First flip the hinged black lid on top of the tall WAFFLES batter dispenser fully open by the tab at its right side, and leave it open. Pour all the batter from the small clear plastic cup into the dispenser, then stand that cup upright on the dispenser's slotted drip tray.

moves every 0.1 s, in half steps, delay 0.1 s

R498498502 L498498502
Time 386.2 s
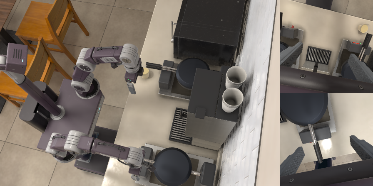C566 R460866310500600500475500403110e399800326 L460827407500600500525500597110e406790421

R498494502 L498494502
R498484500e500486500 L496484499e500486500
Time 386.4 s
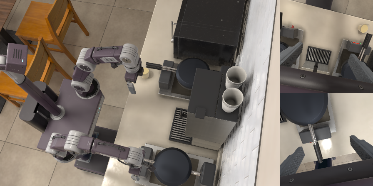C566 R460866310500600500475500403110e399800326 L460826407500600500525500597110e406790421

R498470500e500470500 L496472499e498468500
R498458502e500460500 L498458500e500460500
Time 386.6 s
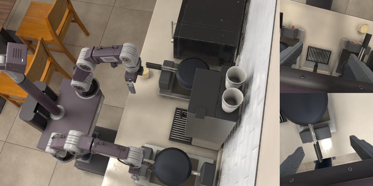C566 R460864310500600500475500403110e399799326 L460824407500600500525500597110e407790421

R496448501e502458500 L496448501e509462497
R498446500e502458500 L498448502e509462497
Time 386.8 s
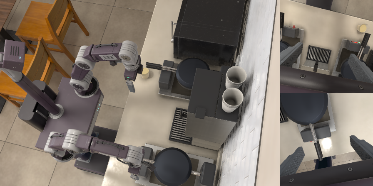C566 R460859310500600500475500403110e399795326 L459819407500600500525500597110e407785421

R498452500e502458498 L498452502e506460499
R498456502e500458500 L498456500e502458500
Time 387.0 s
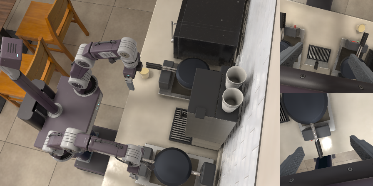C566 R460853310500600500475500403110e399790326 L459814407500600500525500597110e408781421

R498458502e500458500 L498458500e500458500
R498456502e500458500 L496456501e500458500
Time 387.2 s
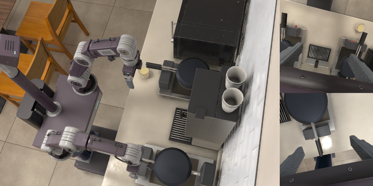C566 R460848310500600500475500403110e399785326 L460809407500600500525500597110e408776420

R496458499e500458500 L496456501e500458500
R496456499e500458500 L498456502e502458500
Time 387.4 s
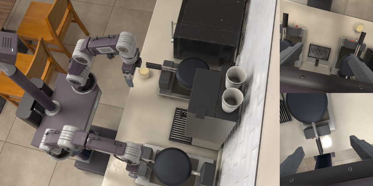C566 R460844310500600500475500403110e399781326 L459805407500600500525500597110e408772420

R498456502e500458500 L498458500e500458500
R498458502e500458500 L498460500e498456500
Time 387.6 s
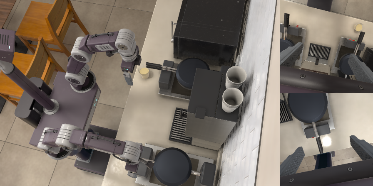C566 R460839310500600500475500403110e399776326 L460800407500600500525500597110e408767420

R498466500e500458500 L496466501e491454503
R498478500e500468500 L496478501e491464503
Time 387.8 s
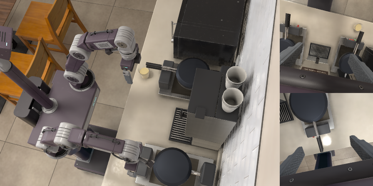C566 R460835310500600500475500403110e399772326 L460796407500600500525500597110e407763420

R496492501
hold
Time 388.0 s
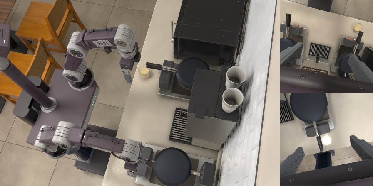C566 R460833310500600500475500403110e399768326 L459794407500600500525500597110e406758421

hold
hold
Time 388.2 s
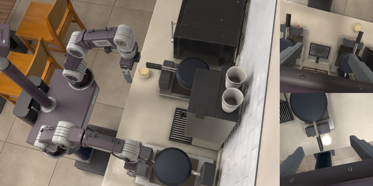C566 R460834310500600500475500403110e399767326 L459794407500600500525500597110e406758421

hold
L503498496503504494500
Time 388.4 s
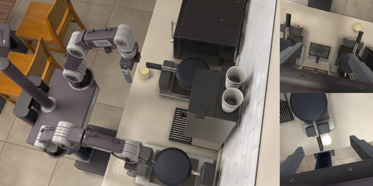C566 R460834310500600500475500403110e399767326 L460794407500600500525500597110e406758421

L508500491506508489500
L517506483511512482500
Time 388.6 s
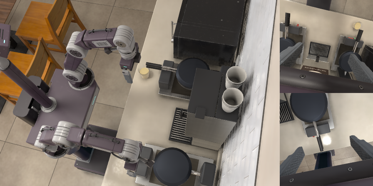C566 R460834310500600500475500403110e399767326 L461794406502600501527498596110e406758421

L527510472516518474500
L536510463522526467500
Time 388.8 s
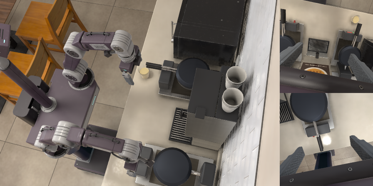C566 R460833310500600500475500403110e398767326 L463796404510599506532491594110e403757420

L541510458525530461490
R498498500 L544510455525530458500
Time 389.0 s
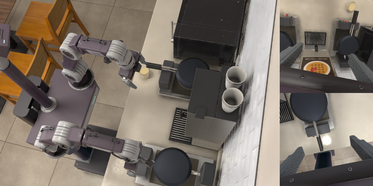C566 R460834310500600500475500403110e399767326 L467797400523596513539478589110e400756418

L544510455525530458480
L544510457525532460500
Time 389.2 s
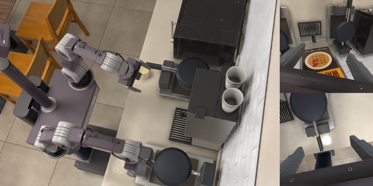C566 R460833310500600500475500403110e399768326 L472798395539590519544463582090e396755417

L544508455525532460490
L544506455525532460500
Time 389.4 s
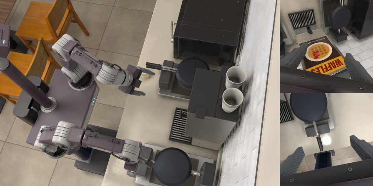C566 R460833310500600500475500403110e399768326 L477800390554581522547449572080e394755416

L542506452525532460490
L541506450523534459500
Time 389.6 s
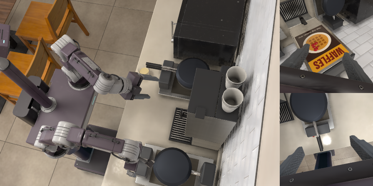C566 R460833310500600500475500403110e399768326 L482801385567570523546436561070e392755416

L539506450523534459490
L537506449525534460500
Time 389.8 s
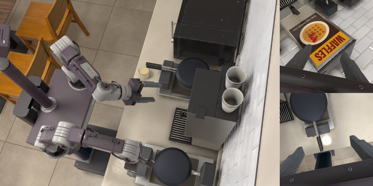C566 R460834310500600500475500403110e399768326 L487802380580557520543424549060e391755415

L537506449525534460490
L537506449525534461500
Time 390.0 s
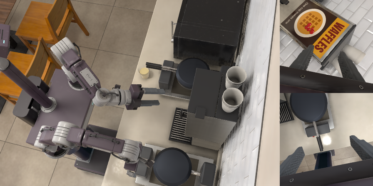C566 R460833310500600500475500403110e399768326 L491802374589543514536414537050e392755413

L537506449525534461490
L535504449525534461500
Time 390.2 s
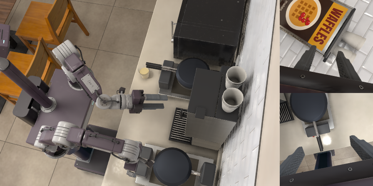C566 R460833310500600500475500403110e399768326 L496803368595530507527407524040e394756410

L530506452524534463500
L523504459519528469500
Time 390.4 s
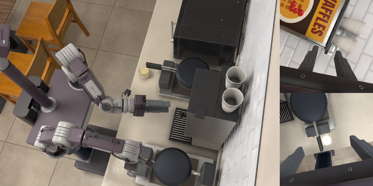C566 R460834310500600500475500403110e399768326 L500804363599516497516402513040e397758407

L518502466514524474500
L511502480511516482500
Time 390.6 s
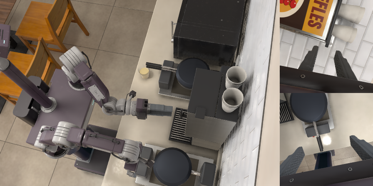C566 R460834310500600500475500403110e399768326 L502805358599506488507400505040e400760404

L506500489506510489500
L501498496503506494500
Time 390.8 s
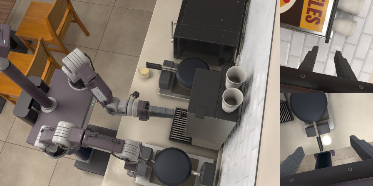C566 R460834310500600500475500403110e398767326 L503805356599501483501400501040e403761402

hold
hold
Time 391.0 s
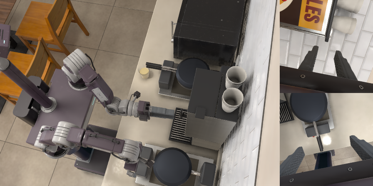C566 R460833310500600500475500403110e398767326 L504805355598500481500400500040e404762402

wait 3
L497498504
hold
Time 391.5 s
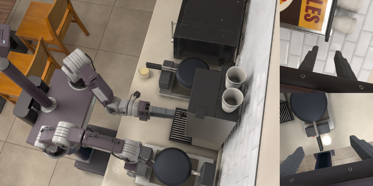C566 R460833310500600500475500403110e399767326 L504805356598500481500400500040e404762402

L497496504
hold
hold
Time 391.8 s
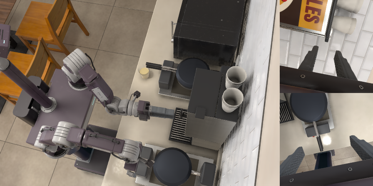C566 R460833310500600500475500403110e399767326 L504805356598500481500400500040e404762402

hold
L506498501
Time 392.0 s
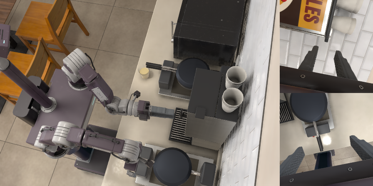C566 R460833310500600500475500403110e399767326 L504805356598500481500400500040e404762403

L519498497
L537498494
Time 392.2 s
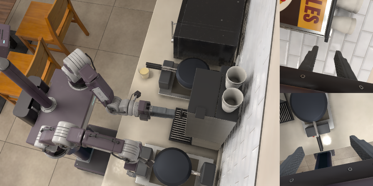C566 R460833310500600500475500403110e399767326 L505805356598500481500400500040e404762402

L554498493
L564500490500498500500
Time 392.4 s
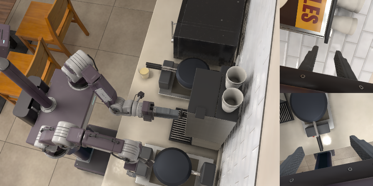C566 R460833310500600500475500403110e399767326 L510805355598500481500400500040e407763401

L567498489
L562498490
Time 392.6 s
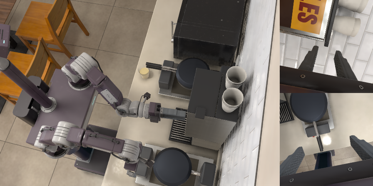C566 R460833310500600500475500403110e399767326 L518805353598500482500400500040e411766400

L558496491
L548496494
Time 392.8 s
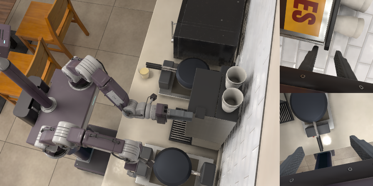C566 R460834310500600500475500403110e398767326 L525805352598500483500400500040e415769398

L537496496498502500490
L525498498
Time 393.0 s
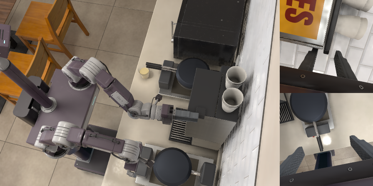C566 R460833310500600500475500403110e398767326 L530805351598500483500400500040e418772397

L512498498
L504498501
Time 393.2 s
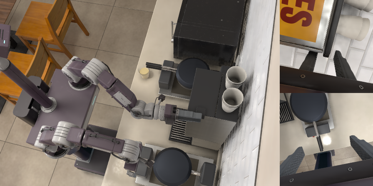C566 R460833310500600500475500403110e398767326 L533805351598500482500400501030e420774397

hold
hold
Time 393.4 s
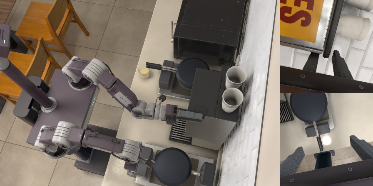C566 R460833310500600500475500403110e398767326 L533805350598500482500400501030e421774397

L496498501500500500479
hold
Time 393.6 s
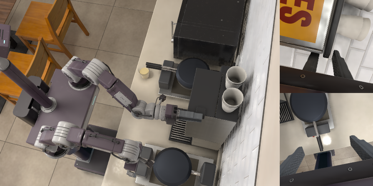C566 R460833310500600500475500403110e398767326 L533805350598500482500400501015e421774397

L498498502
hold
L498498502500500500497
hold
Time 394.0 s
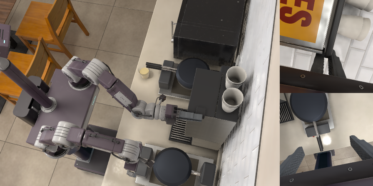C566 R460833310500600500475500403110e398767326 L533805350598500482500400500012e421774397

hold
L498488502496500499500
L498478502491500503500
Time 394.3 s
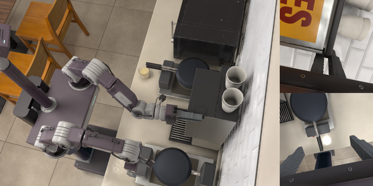C566 R460833310500600500475500403110e398767326 L533805350598500482500400501012e421774397

L497460504483500503500
L499444506477500506500
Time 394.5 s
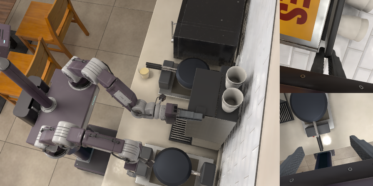C566 R460833310500600500475500403110e398767326 L533802351598501482501400505012e420773397

L500426512468498509500
L503414521462498510500
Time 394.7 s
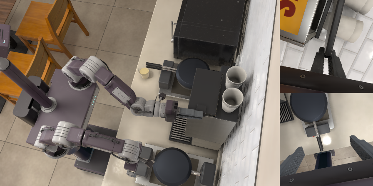C566 R460833310500600500475500403110e398767326 L533795351598501482504401516012e419772399

L505408529458498511500
L506406537456498511500
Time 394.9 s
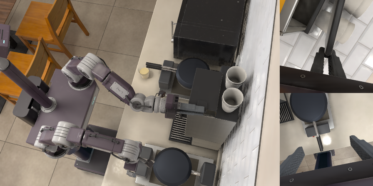C566 R460833310500600500475500403110e398767326 L534786353598503483508405531012e417769401

L509410546455498513500
L512414553457498513500
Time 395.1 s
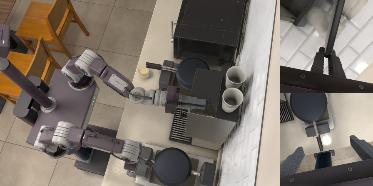C566 R460833310500600500475500403110e399767326 L535776357598505483513413547012e415767404

L513422559457498513500
L514426563457500513500
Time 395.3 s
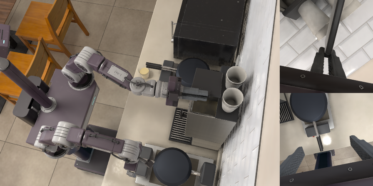C566 R460833310500600500475500403110e399767326 L536768363598508483516422561012e414765406

L515432569458500511500
L517440572458502509500
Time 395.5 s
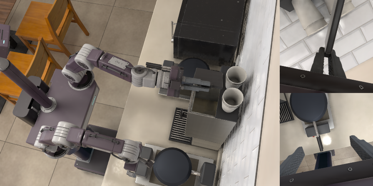C566 R460833310500600500475500403110e399767326 L538760370598510483519435573012e415764409

L518446576458502509500
L519452582456500509500
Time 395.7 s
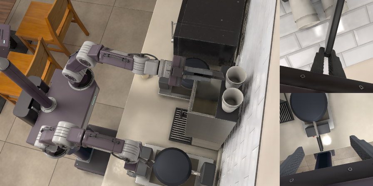C566 R460833310500600500475500403110e399767326 L540754378598511481522448583012e416764412

L520460586456502507500
L522466589454502507500
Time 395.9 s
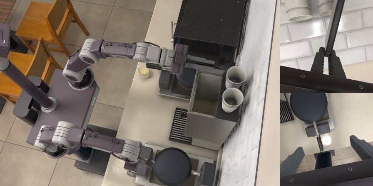C566 R460833310500600500475500403110e398767326 L542750386597511479524464590012e418765416

L522474589455502505500
L522482589457502503500
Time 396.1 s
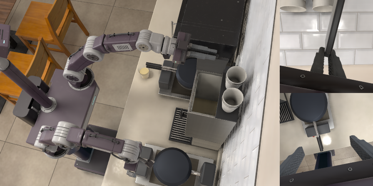C566 R460833310500600500475500403110e398767326 L545746396597511476525481595012e421766420

L519488580461500502500
L517494568465500502500
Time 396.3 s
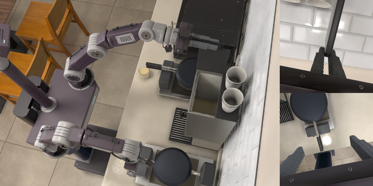C566 R460833310500600500475500403110e398767326 L547745406596508475525497597012e424768425

L513498555472500499500
L510498540480500499500
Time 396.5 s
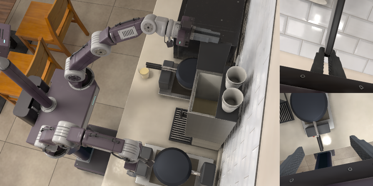C566 R460833310500600500475500403110e398767326 L549745413596507474525509596012e426770428

L506498525486500498500
L504498515492500497500
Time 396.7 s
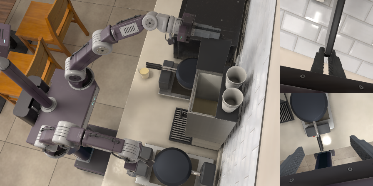C566 R460833310500600500475500403110e398767326 L550746417596505474525516595012e427771430

L501496506496500497500
hold
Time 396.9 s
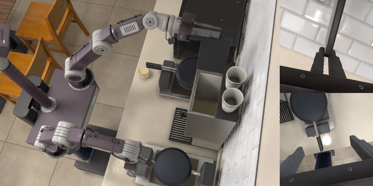C566 R460833310500600500475500403110e398767326 L550746417596504474525518595012e427771431

hold
hold
L499500506500500500500
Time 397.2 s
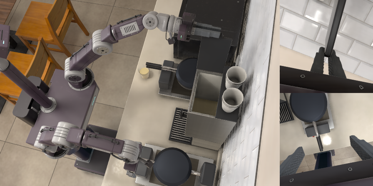C566 R460833310500600500475500403110e399768326 L550746417596504474525518595012e428771431

hold
hold
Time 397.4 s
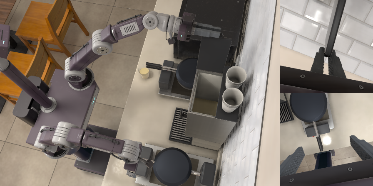C566 R460833310500600500475500403110e399768326 L550746417596504474525518595012e427771431

hold
L499500506500500500528
L499498506
L501498506498500498500
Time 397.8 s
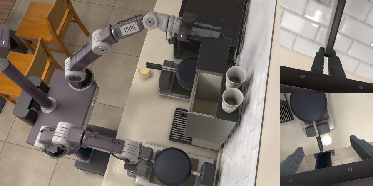C566 R460833310500600500475500403110e399767326 L550746417596504474525518595012e427771431

hold
hold
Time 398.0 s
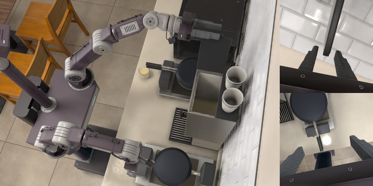C566 R460833310500600500475500403110e399767326 L551745418596503474525518595040e428771432

hold
L490496496
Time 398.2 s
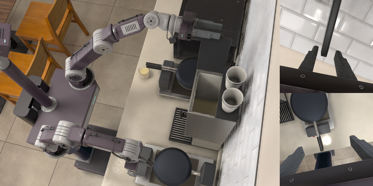C566 R461833310500600500475500403110e399767326 L551746419596503474525518595040e428771432

L484496497
L475498504
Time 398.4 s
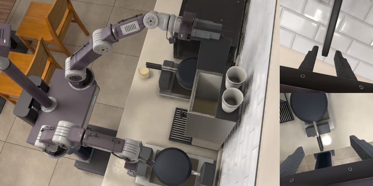C566 R460833310500600500475500403110e398767326 L551745418596503474525518595040e427771432

L456498511
L432502519
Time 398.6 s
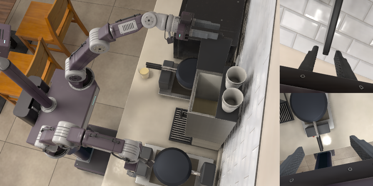C566 R460833310500600500475500403110e398767326 L548745419596503474525518595040e424768432

L404510527495500503500
L391526535487500506500
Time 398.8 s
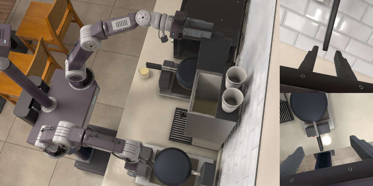C566 R460833310500600500475500403110e398767326 L540746421596503474525519595040e416762432

L398558540474502512500
L416586543463502516500
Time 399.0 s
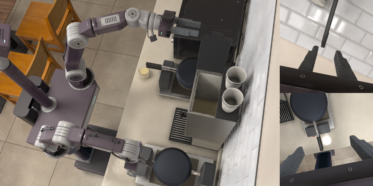C566 R460833310500600500475500403110e398767326 L529749425596503474525526593040e403757432

L434604544454500519500
L446612544450500520500
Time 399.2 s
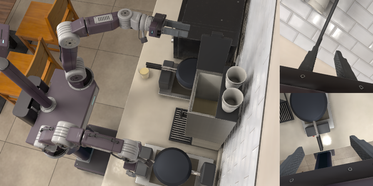C566 R460833310500600500475500403110e399768326 L520759430596504473523541588040e395754432

L452616545448500520500
L454616545446498519500
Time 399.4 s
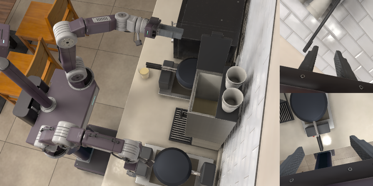C566 R460833310500600500475500403110e399768326 L515771435596505473519558579040e391754432

L454616543446498521500
L453616541446498519510
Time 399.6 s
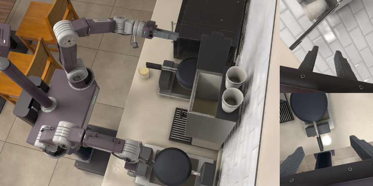C566 R460834310500600500475500403110e399768326 L510784440596506473514574566040e391754433

L453616541446498519500
L455616541448496518520
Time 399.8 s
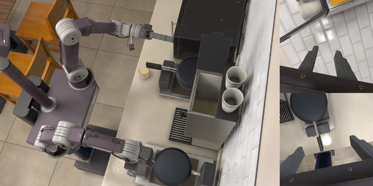C566 R460833310500600500475500403110e399768326 L505796445596507472508586550040e394754436

L457618542448494518500
L457618542448494518510
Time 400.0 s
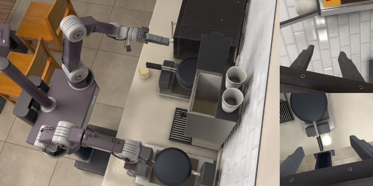C566 R460833310500600500475500403110e399768326 L500809449596508473501594533060e398756441

L453616539448494518500
L451616539449492516510
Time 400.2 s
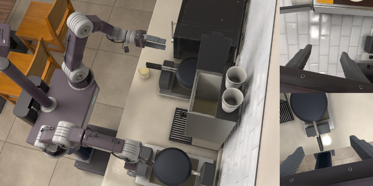C566 R460833310500600500475500403110e399768326 L496822454596509474495599514070e404760448

L449616538449490516500
L447616536449488516510
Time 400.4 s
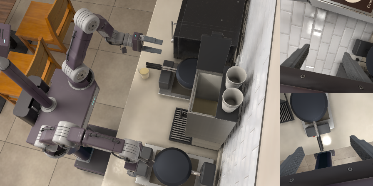C566 R460833310500600500475500403110e399768326 L491834458596510475489599495080e409766457

L445614536451486516500
L444614533451484516510
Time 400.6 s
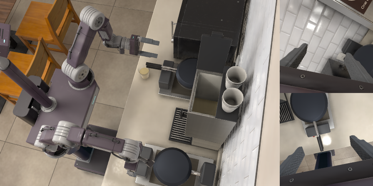C566 R460833310500600500475500403110e399768326 L485847462597511478484596476090e412774467

L442614531453484517500
L443616529452482518510
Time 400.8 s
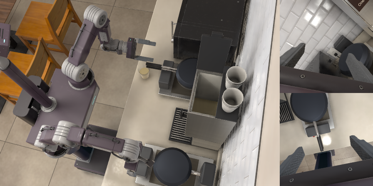C566 R460833310500600500475500403110e399768326 L479859466598512482481589458100e413784477

L443616527452482518500
L441616527452480518500
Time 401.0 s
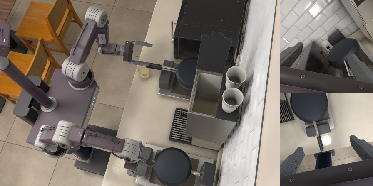C566 R460833310500600500475500403110e399768326 L473872470598515486479578441110e411796486

L439614524450480518500
L440614522450480520500
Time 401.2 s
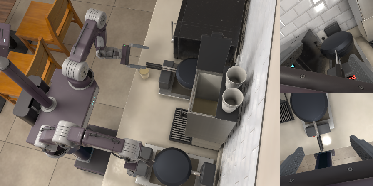C566 R460833310500600500475500403110e399768326 L467885473598519490480565426110e407807492

L440616522452478520500
L438616520452478520500
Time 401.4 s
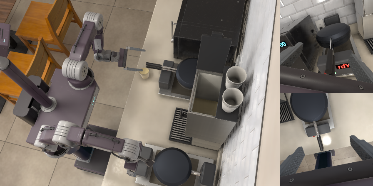C566 R460833310500600500475500403110e399768326 L461897475597524493482548414110e401817496

L438612518452478520500
L442604517454480519500
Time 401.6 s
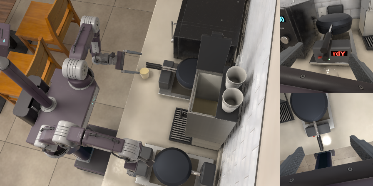C566 R460833310500600500475500403110e399768326 L454910478596529496487530406110e394827498

L451588512461484516500
L462568508471488514500
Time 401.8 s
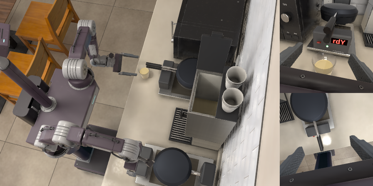C566 R460833310500600500475500403110e399768326 L448921479594534497492513401110e387835499

L475544504482492511500
L486524502489494506500
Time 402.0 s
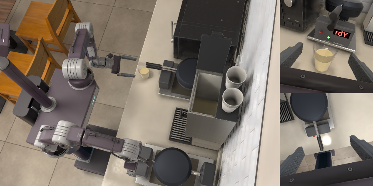C566 R460833310500600500475500403110e399768326 L445928480593537497495503400110e382840498

L494510499
hold
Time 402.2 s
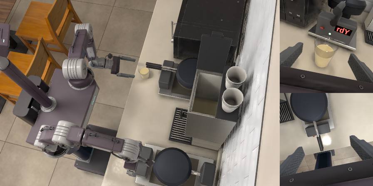C566 R460833310500600500475500403110e399768326 L444930480592538497497499400110e381842498

L500498500502500502500
hold
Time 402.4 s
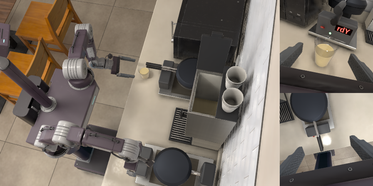C566 R460833310500600500475500403110e399768326 L444930481592538497497500400110e381842497

hold
hold
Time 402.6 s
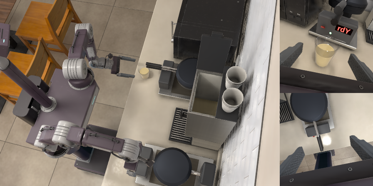C566 R460833310500600500475500403110e399768326 L444930481592539497497500400110e381841498

hold
L499498496
L499498494
hold
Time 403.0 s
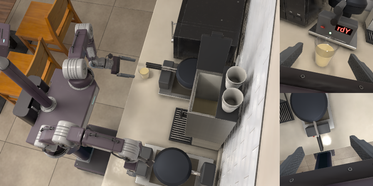C566 R460833310500600500475500403110e399768326 L444930480592539497497500400110e381841498

hold
hold
L509506497
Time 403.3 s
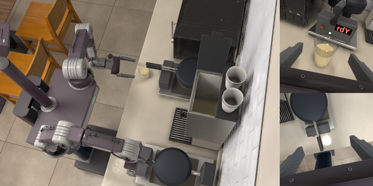C566 R460833310500600500475500403110e399768326 L444930480592539497497500400110e381842498

L519516497
L535530498
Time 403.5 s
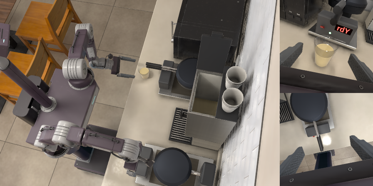C566 R460833310500600500475500403110e399768326 L445930480592539497497500400110e382842497

L549542498
L557546497
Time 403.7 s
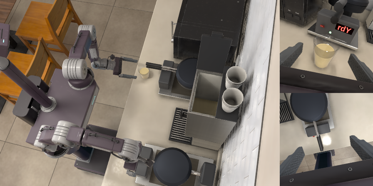C566 R460833310500600500475500403110e399768326 L448933480592539497497500400110e387845496

L557542497500498500488
L551532496
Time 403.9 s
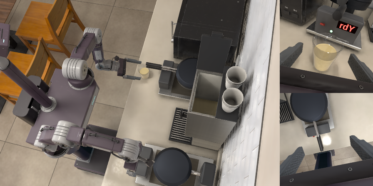C566 R460833310500600500475500403110e399768326 L455939480592539497497500400110e394850494

L541520497502498500476
L527510498
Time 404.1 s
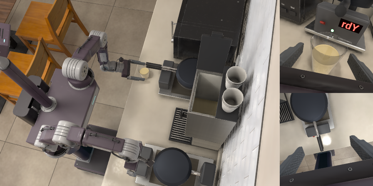C566 R460833310500600500475500403110e399768326 L461943480592539497497499400098e400853490

L514504498
L506500499500500500500
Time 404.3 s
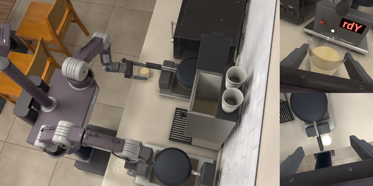C566 R460833310500600500475500403110e399768326 L464944480592539498497500400086e404855489

hold
hold
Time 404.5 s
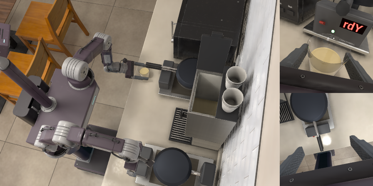C566 R460833310500600500475500403110e399768326 L465944480592539498497500400086e405855488

L498498500500500500478
hold
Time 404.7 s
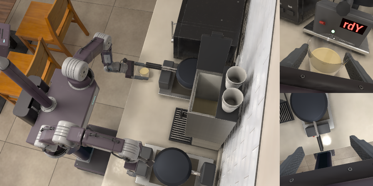C566 R460833310500600500475500403110e399768326 L465944480592539497497500400086e405855488

hold
L498498498
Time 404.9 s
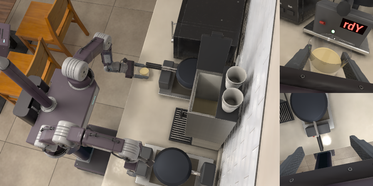C566 R460833310500600500475500403110e399768326 L465944480592539497497500400070e405855488

hold
hold
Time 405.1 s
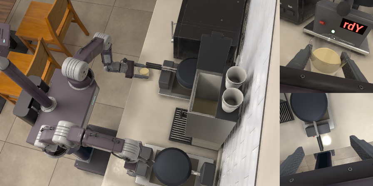C566 R460833310500600500475500403110e399768326 L465944480592539497497500400068e405855488

L495494491500500500495
L493488483
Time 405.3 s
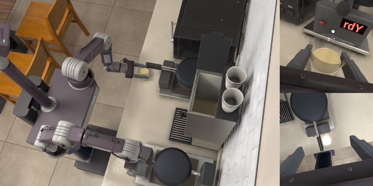C566 R460833310500600500475500403110e399768326 L465944480592539497497500400067e405855488

L489482466
L486476447
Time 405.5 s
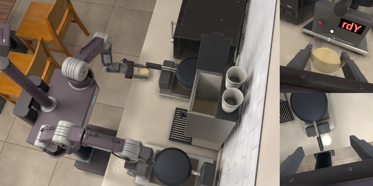C566 R460833310500600500475500403110e399768326 L465944478592539498498500400067e405854488

L484470426500502498500
L484464410500506498500
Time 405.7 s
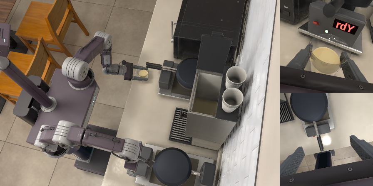C566 R460833310500600500475500403110e399768326 L463941473592539498498500400067e406853488

L498454400500510498500
L514438401500514498500
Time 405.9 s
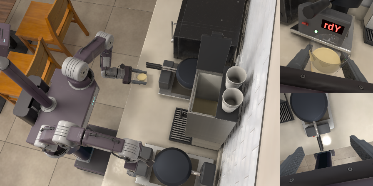C566 R460833310500600500475500403110e399768326 L462938464592539497496500400067e409852487

L534422416498518500500
L551410435498522498500
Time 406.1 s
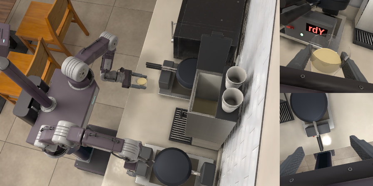C566 R460833310500600500475500403110e399768326 L463932453592540493492501400067e418849484

L561404451498524498500
L563400462500522498500
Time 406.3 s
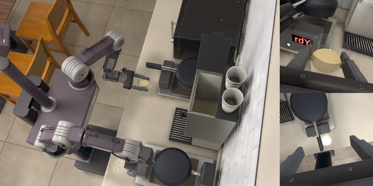C566 R460833310500600500475500403110e399768326 L468922446591540486484500401067e428840479

L561398463500522498500
L557398463498522498500
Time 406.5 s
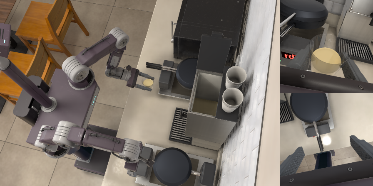C566 R461834310500600500475500403110e399768326 L476912442589540478476500403067e435827474

L555398460498520498500
L552396458500520498500
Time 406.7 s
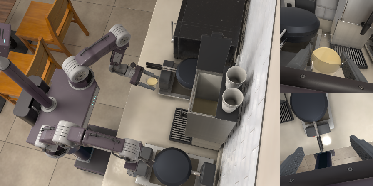C566 R460833310500600500475500403110e399767326 L482901438587540471468500405067e438813469

L548396453500518498500
L547396449500518498500
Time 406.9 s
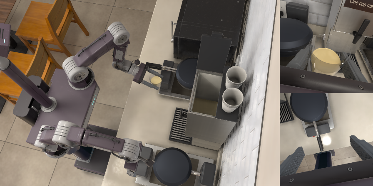C566 R460833310500600500475500403110e399767326 L488890434585540465462500408067e438800463

L543396448500518498500
L541396448500518498500
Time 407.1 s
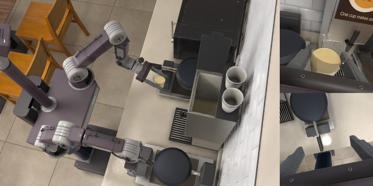C566 R460833310500600500475500403110e399767326 L494880429582540459456500410067e436789456

L537394447498516498500
L535392449498516498500
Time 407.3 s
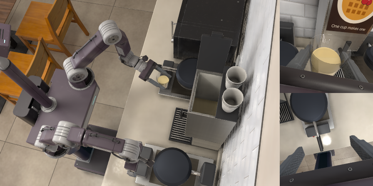C566 R460833310500600500475500403110e399767326 L498869423579540454450500414067e432779449

L532392451500516498500
L532392451500514500500
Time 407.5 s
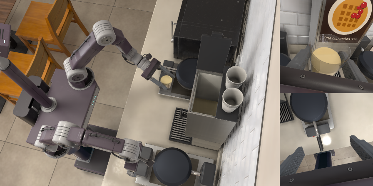C566 R460833310500600500475500403110e399767326 L503857417577539449445500417067e426772444

L530390452500512500500
L527388458498512498500
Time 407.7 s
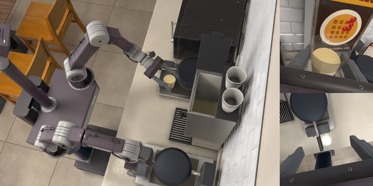C566 R460833310500600500475500403110e399767326 L506846412574540445440500420067e421767440

L524388463498510498500
L521390469498506498500
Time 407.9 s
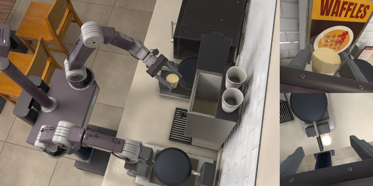C566 R460833310500600500475500403110e399767326 L510834407571540442437500423067e416763436

L516402478498504500500
L510420487
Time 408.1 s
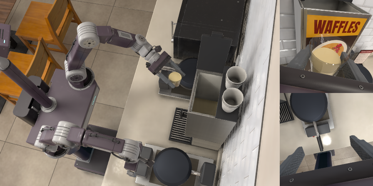C566 R460833310500600500475500403110e399767326 L513823404570539440435500424067e412761434

L505444493500502498500
L501466496
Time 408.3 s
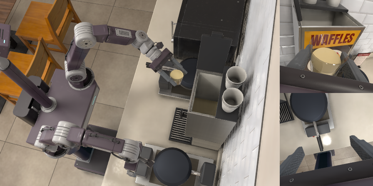C566 R460833310500600500475500403110e399767326 L514814402569540439434500425067e410759433

L498484500
hold
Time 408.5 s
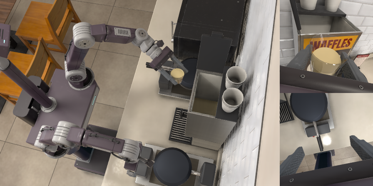C566 R460833310500600500475500403110e398767326 L514810402569539439434501425067e409759433

hold
hold
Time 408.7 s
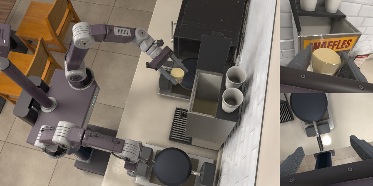C566 R460833310500600500475500403110e399767326 L514810402569539439434501425067e409759433

hold
L494498501
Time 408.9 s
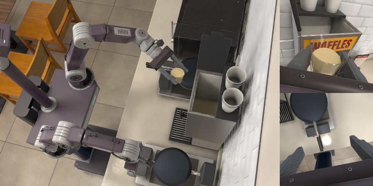C566 R460833310500600500475500403110e398767326 L515810402569539439434500425067e409759433

hold
hold
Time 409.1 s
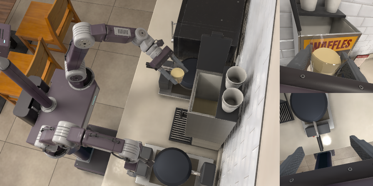C566 R460833310500600500475500403110e398767326 L514810402569539439434500425067e409759433

hold
L498490498
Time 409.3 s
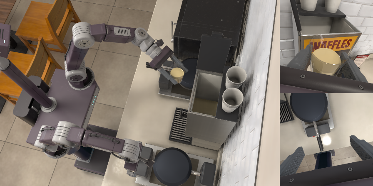C566 R460833310500600500475500403110e398767326 L514810402569539439434500425067e409759433

L499478494
L502460488
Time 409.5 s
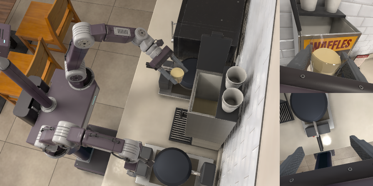C566 R460833310500600500475500403110e398767326 L514810402569539439434500425067e409759433

L505446481500498500500
L517430472500496500500
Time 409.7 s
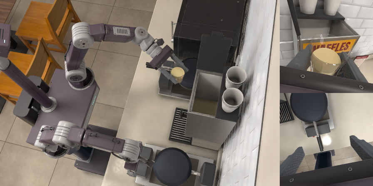C566 R460833310500600500475500403110e398767326 L515806401569539439434500425067e408758433

L528422464502494498500
L548430457509490497500
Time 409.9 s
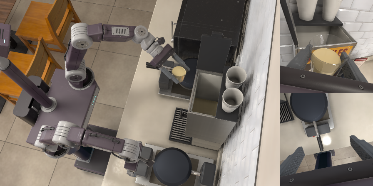C566 R460833310500600500475500403110e398767326 L517799398569540440435500424067e407758431

L566446454513486494500
L580468456520484491500
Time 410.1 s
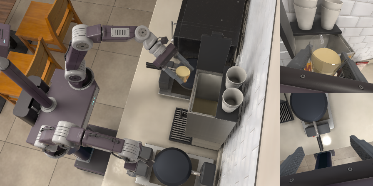C566 R460833310500600500475500403110e398767326 L522792394571542444437503422067e409759429

L583488461528486490500
L572498471536488488500
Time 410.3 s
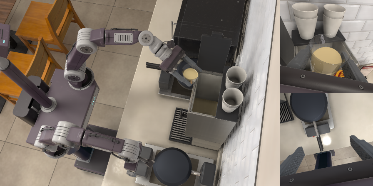C566 R460833310500600500475500403110e399767326 L530788389575544451441510420067e415762426

L554504482541492486500
L534504491543496487500
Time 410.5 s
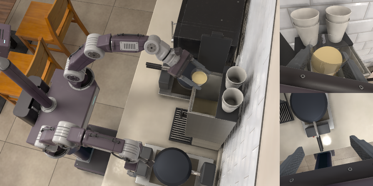C566 R461834310500600500475500403110e398767326 L539788386579547460445523419067e423767422

L520506499543498487500
L512506502545498487500
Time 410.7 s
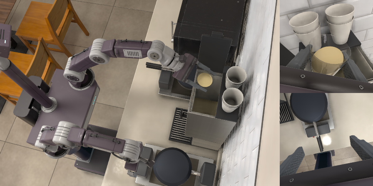C566 R461834310500600500475500403110e398767326 L544789385581549469448538424067e427771418

L506506503544498489500
L501506504542498491500
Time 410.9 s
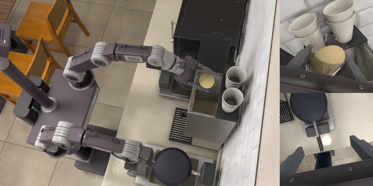C566 R460833310500600500475500403110e398767326 L545790385584550477450552431067e428773415

L499504504540500492500
L499502504537500494500
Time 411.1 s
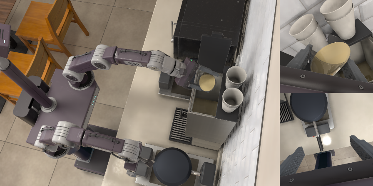C566 R460833310500600500475500403110e398767326 L546790385586549486453564439067e428774413

L497498504535500494500
L495498503534500491500
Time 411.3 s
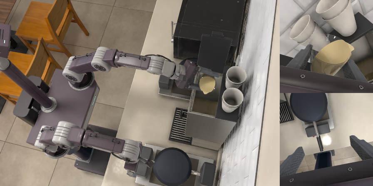C566 R460833310500600500475500403110e398767326 L546791385587549493454573449067e429775411

L494498501534500491500
L494496499534500493500
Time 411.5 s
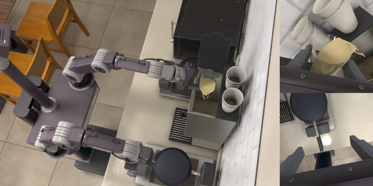C566 R460833310500600500475500403110e398767326 L547791385588547499457580459067e428775409

L494496499534500493500
L494496497534500491500
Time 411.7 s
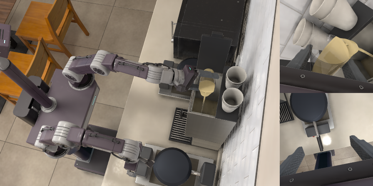C566 R460833310500600500475500403110e398767326 L546790385589545505459586470067e428775407

L496496497536498492500
L495496495536498492500
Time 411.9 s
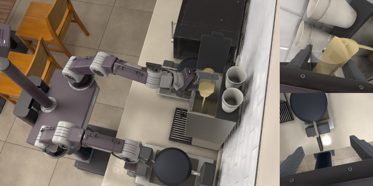C566 R460833310500600500475500403110e398767326 L546790385591541510461590481067e428776405

L495494495538500492500
L493494493540500492500
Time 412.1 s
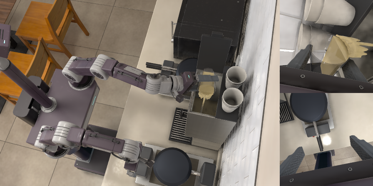C566 R460833310500600500475500403110e398767326 L546790384592536516464593494067e428777403

L493496491544500491500
L494494487548500490500
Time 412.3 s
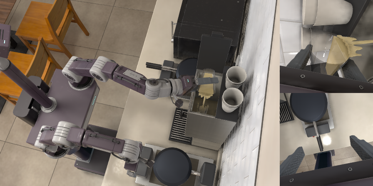C566 R460833310500600500475500403110e398767326 L546789383593531521467594508067e427778401

L492492485549500488500
L494494487544500489500
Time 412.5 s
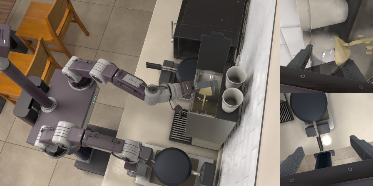C566 R460833310500600500475500403110e398767326 L546789382594524525470592525067e427779398

L494494489538500490500
L495496493527498494500
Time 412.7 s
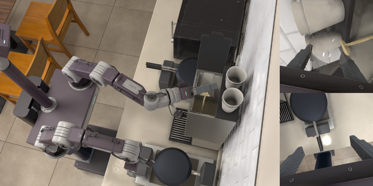C566 R460833310500600500475500403110e398767326 L545788380595515529474588540067e427781396

L495496495517500497500
L496496499509500497500
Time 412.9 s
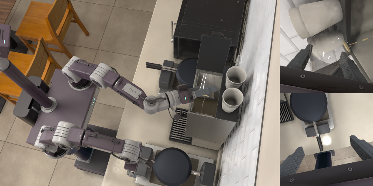C566 R460833310500600500475500403110e398767326 L545788379595510530475583550067e427782395

hold
hold
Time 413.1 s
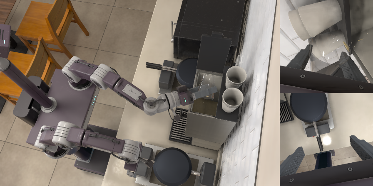C566 R460833310500600500475500403110e398767326 L545788378595508531476581553067e427782394

hold
hold
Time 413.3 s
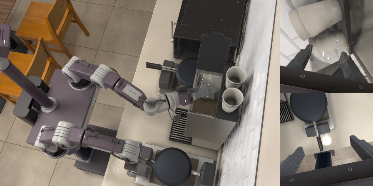C566 R460833310500600500475500403110e398767326 L545788378595507531476581553067e428782394

L497500506
hold
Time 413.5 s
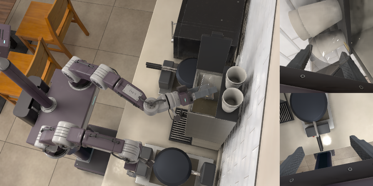C566 R460833310500600500475500403110e398767326 L545788378595507531476581553067e428782394

L497498506
hold
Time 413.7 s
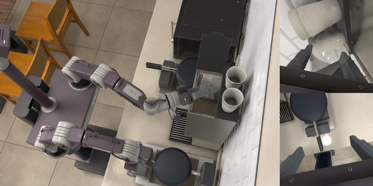C566 R460833310500600500475500403110e398767326 L545788379595507531476581553067e427782394

hold
hold
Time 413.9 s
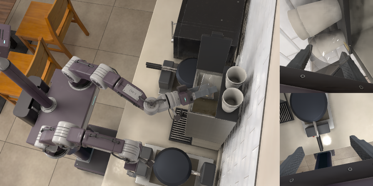C566 R460833310500600500475500403110e398767326 L545788379595508531476581553067e427782395

hold
L497498504494500501500
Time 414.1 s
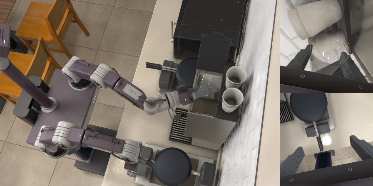C566 R460833310500600500475500403110e398767326 L545788379595508531476581553067e427782395

L497500508485500504500
L498502514475500506500
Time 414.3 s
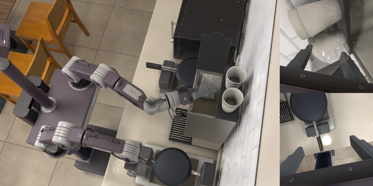C566 R460833310500600500475500403110e398767326 L545788379595508531476582552067e428782395

L499502518462500508500
L501504520452500510500
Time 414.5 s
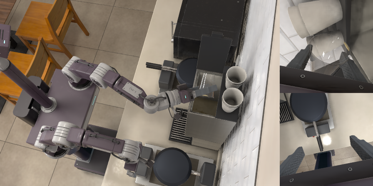C566 R460833310500600500475500403110e398767326 L545788380595513530474586544067e427781396

L501506520445500511500
L499504518443502513500
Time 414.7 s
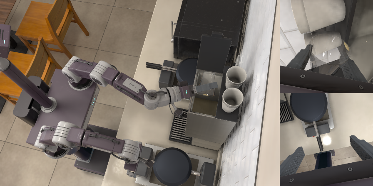C566 R460833310500600500475500403110e398767326 L546789382594521527471591528067e427780398

L499504516443502513500
L498502512443500513500
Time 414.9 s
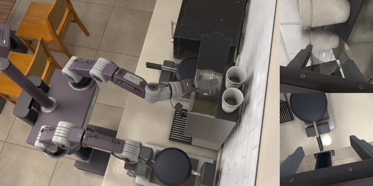C566 R460833310500600500475500403110e398767326 L546790384593531521467594509067e427778401

L498504510443500513500
L497500506443502513500
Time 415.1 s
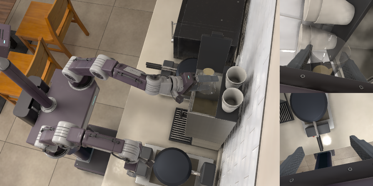C566 R460833310500600500475500403110e398767326 L546790385591539514463592489067e428777404

L493498505443502513500
L488498502443500513500
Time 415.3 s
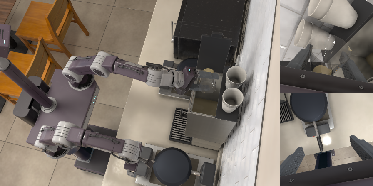C566 R460833310500600500475500403110e398767326 L546790386589545505458586470067e428776407

L484496501443500513500
L475496502443502513500
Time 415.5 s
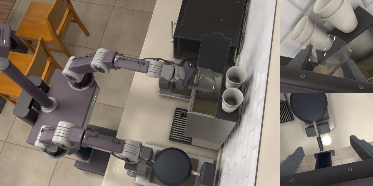C566 R460833310500600500475500403110e398767326 L546790386587549495455575452067e428774410

L467494505443504513500
L454492509443504515500
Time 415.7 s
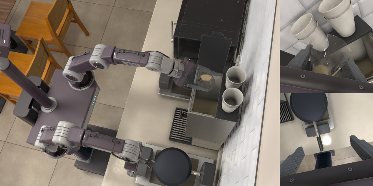C566 R460833310500600500475500403110e398767326 L544790386585551484451562438067e426771414

L441492513445504515500
L423496522445504515500
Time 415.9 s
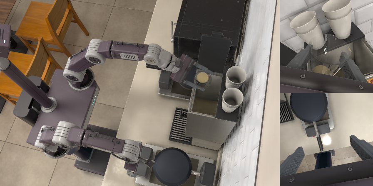C566 R460833310500600500475500403110e398767326 L540789386582550472448545427067e422767419

L410508532447506514500
L409540536456506511500
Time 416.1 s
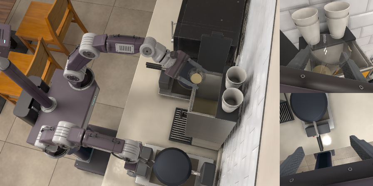C566 R460833310500600500475500403110e398767326 L532789389579547461446526420067e415762423

L420578531468506509500
L444610521481506507500
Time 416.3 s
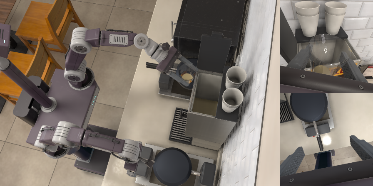C566 R460833310500600500475500403110e398767326 L523792393577542452444510418067e406758427

L464630508491506505500
L475638502496506501500
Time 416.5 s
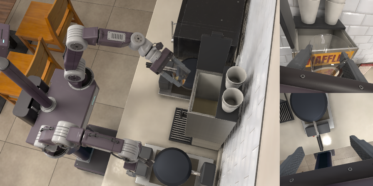C566 R460833310500600500475500403110e399768326 L516803395575539447442502418067e404757429

L480636501498504502500
L480634501500504502500
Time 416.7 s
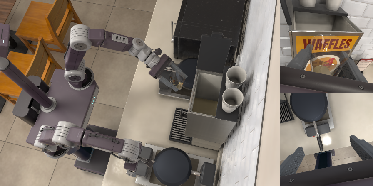C566 R460833310500600500475500403110e399768326 L514818396574539445440500420067e409759430

L478632500
L475632502
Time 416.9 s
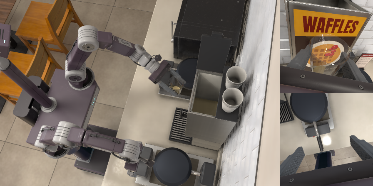C566 R461834310500600500475500403110e399768326 L512832396573539444439499421067e416762431

L474632500
L476632500
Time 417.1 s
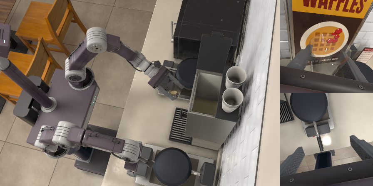C566 R460833310500600500475500403110e398767326 L510847396573539444439499421067e424768431

L476632500
L475632502
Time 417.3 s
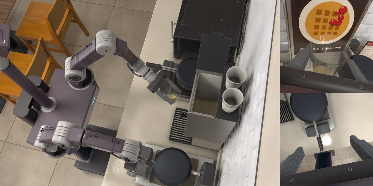C566 R460833310500600500475500403110e398767326 L508861396573539444439499421067e433776432

L473630502
L473630502
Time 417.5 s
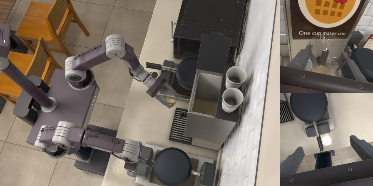C566 R460833310500600500475500403110e398767326 L506876396573539444439499421067e441787433

L473630502
L476632500
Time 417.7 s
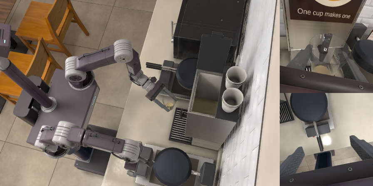C566 R460833310500600500475500403110e398767326 L503890396573539444439499421067e447800434

L480632499502498500500
L493624495502496500500
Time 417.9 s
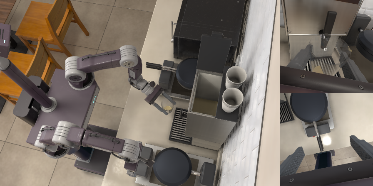C566 R460833310500600500475500403110e398767326 L501904396573539443439499421067e451814435

L508612487502494500500
L530584477
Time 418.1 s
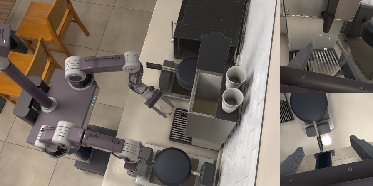C566 R460833310500600500475500403110e398767326 L500918396574538444440500420067e451828434

L552552470502496502500
L560528467502494502500
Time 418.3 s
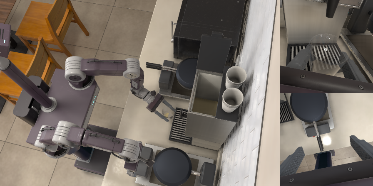C566 R460833310500600500475500403110e398767326 L503929393574538445441500419067e450839431

L558514469
L551510472
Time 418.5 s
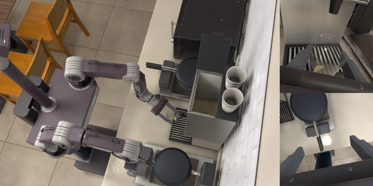C566 R460833310500600500475500403110e398767326 L510932390575539447442500418067e449843427

L544512477500498500500
L531516485
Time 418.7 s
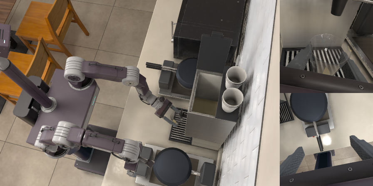C566 R460833310500600500475500403110e398767326 L515934387575539447443500418067e448846424

L518516491
L509512495
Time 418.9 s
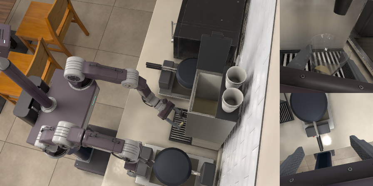C566 R460833310500600500475500403110e398767326 L519936385576539447443500418067e447849423

L505506497
hold
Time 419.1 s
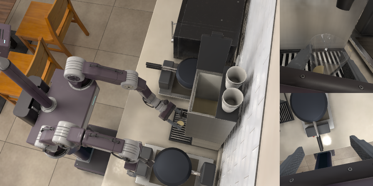C566 R460833310500600500475500403110e398767326 L520938385576539448443500418067e446852422

hold
hold
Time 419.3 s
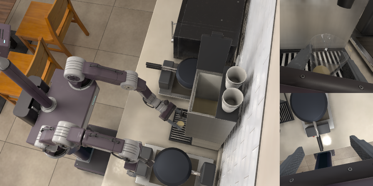C566 R460833310500600500475500403110e398767326 L520939385576539448443500418067e446852422

hold
hold
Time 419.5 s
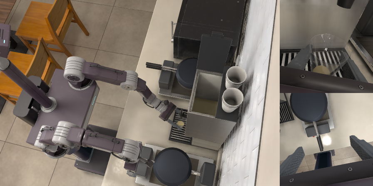C566 R460833310500600500475500403110e398767326 L520939384576539448443500418067e446852422

L500498498
hold
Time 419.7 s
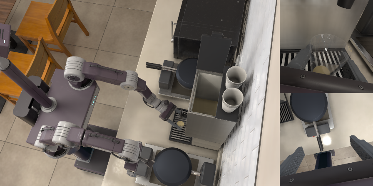C566 R460833310500600500475500403110e398767326 L520939384576539448443500418067e446852422

L498498498
hold
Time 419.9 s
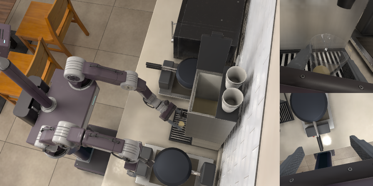C566 R460833310500600500475500403110e398767326 L521939384576539448443500418067e446853422

hold
L498498500500500500527
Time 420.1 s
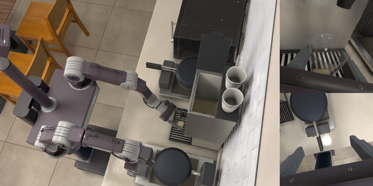C566 R460833310500600500475500403110e398767326 L521939384576539448443500418067e446853422

hold
hold
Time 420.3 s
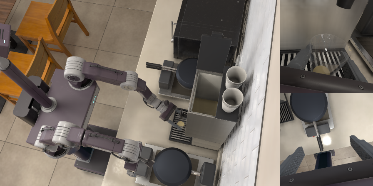C566 R460833310500600500475500403110e398767326 L521939384576539448443500418067e446853422

hold
L496496501500500500516
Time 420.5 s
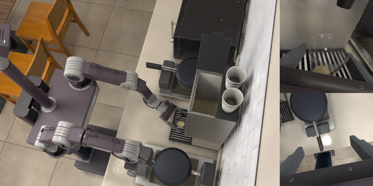C566 R460833310500600500475500403110e398767326 L521939384576539448443500418094e446853422

L489496506
L477494515
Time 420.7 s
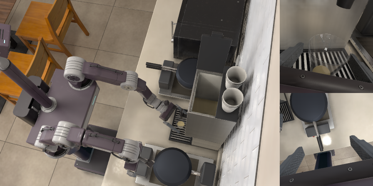C566 R460833310500600500475500403110e398767326 L521939384576539448443500418110e446852422

L459488528
L443482539
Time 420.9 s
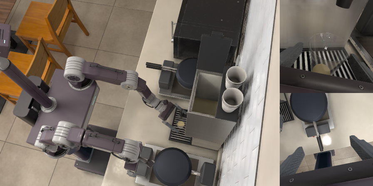C566 R460833310500600500475500403110e398767326 L519938385576539448443500418110e447851423

L429474549
L420468554
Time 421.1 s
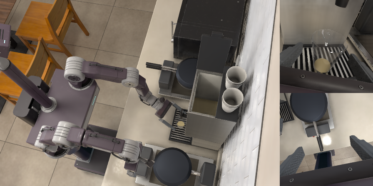C566 R460833310500600500475500403110e398767326 L513937390576540448444500417110e448847425

L425466550
L437468540
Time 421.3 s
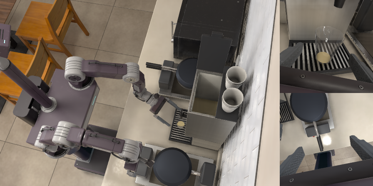C566 R460833310500600500475500403110e398767326 L504933395576540448444500417110e449843431

L457476527
L473484518
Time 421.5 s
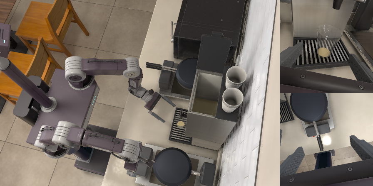C566 R460833310500600500475500403110e398767326 L497930400576540448444500417110e450839436

L487492508
hold
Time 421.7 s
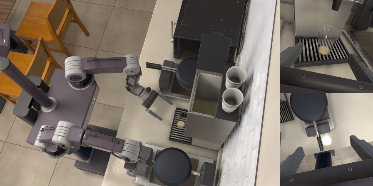C566 R460833310500600500475500403110e399767326 L494928402576540448444500417110e450838439

hold
hold
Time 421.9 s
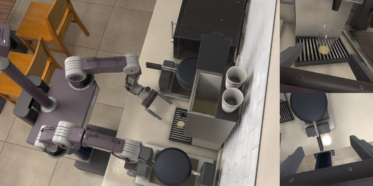C566 R460833310500600500475500403110e399767326 L494928403576539448443500418110e450838439

hold
hold
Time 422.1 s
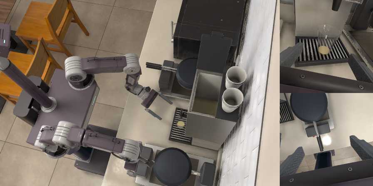C566 R460833310500600500475500403110e398767326 L494928402576539448443500418110e449838439

L496500499
L496500501
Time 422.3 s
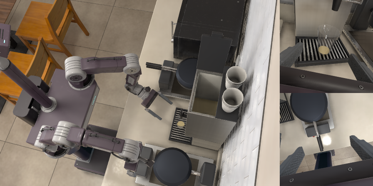C566 R460833310500600500475500403110e398767326 L494928402576539448443500418110e449838439

hold
hold
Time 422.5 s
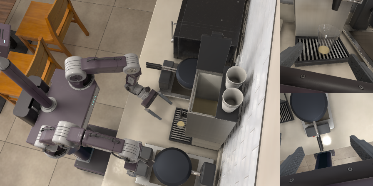C566 R460833310500600500475500403110e398767326 L494928403576539448443500418110e449838439

hold
hold
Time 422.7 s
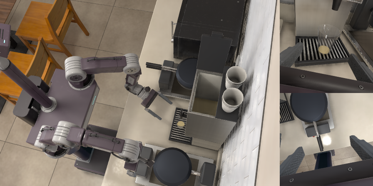C566 R460833310500600500475500403110e398767326 L494928403576539448443500418110e449838440

hold
hold
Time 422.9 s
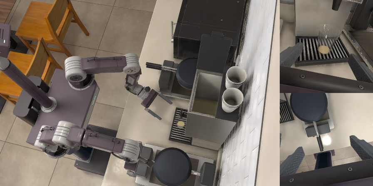C566 R460833310500600500475500403110e398767326 L494928403576539448443500418110e449838440

hold
hold
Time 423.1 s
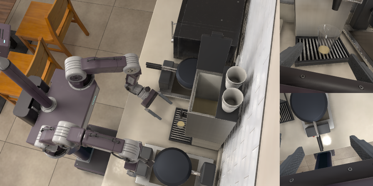C566 R460833310500600500475500403110e398767326 L494928403576539448443500418110e449838440

hold
hold
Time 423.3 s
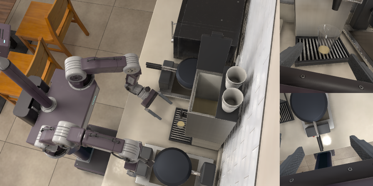C566 R460833310500600500475500403110e398767326 L494928403576539448443500418110e449838440

hold
hold
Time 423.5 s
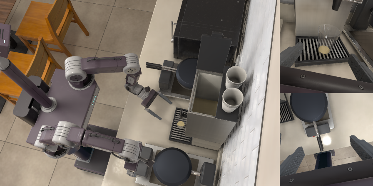C566 R460833310500600500475500403110e398767326 L494928403576539448443500418110e449838440

hold
hold
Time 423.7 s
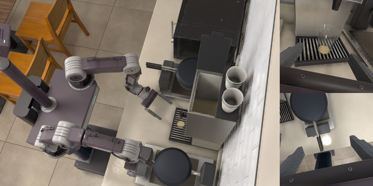C566 R460833310500600500475500403110e398767326 L494928403576539448443500418110e449838440

hold
hold
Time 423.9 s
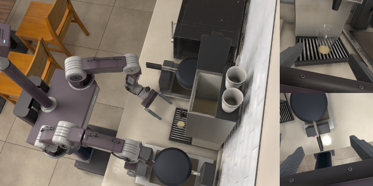C566 R460833310500600500475500403110e398767326 L494928403576539448443500418110e449838440

done
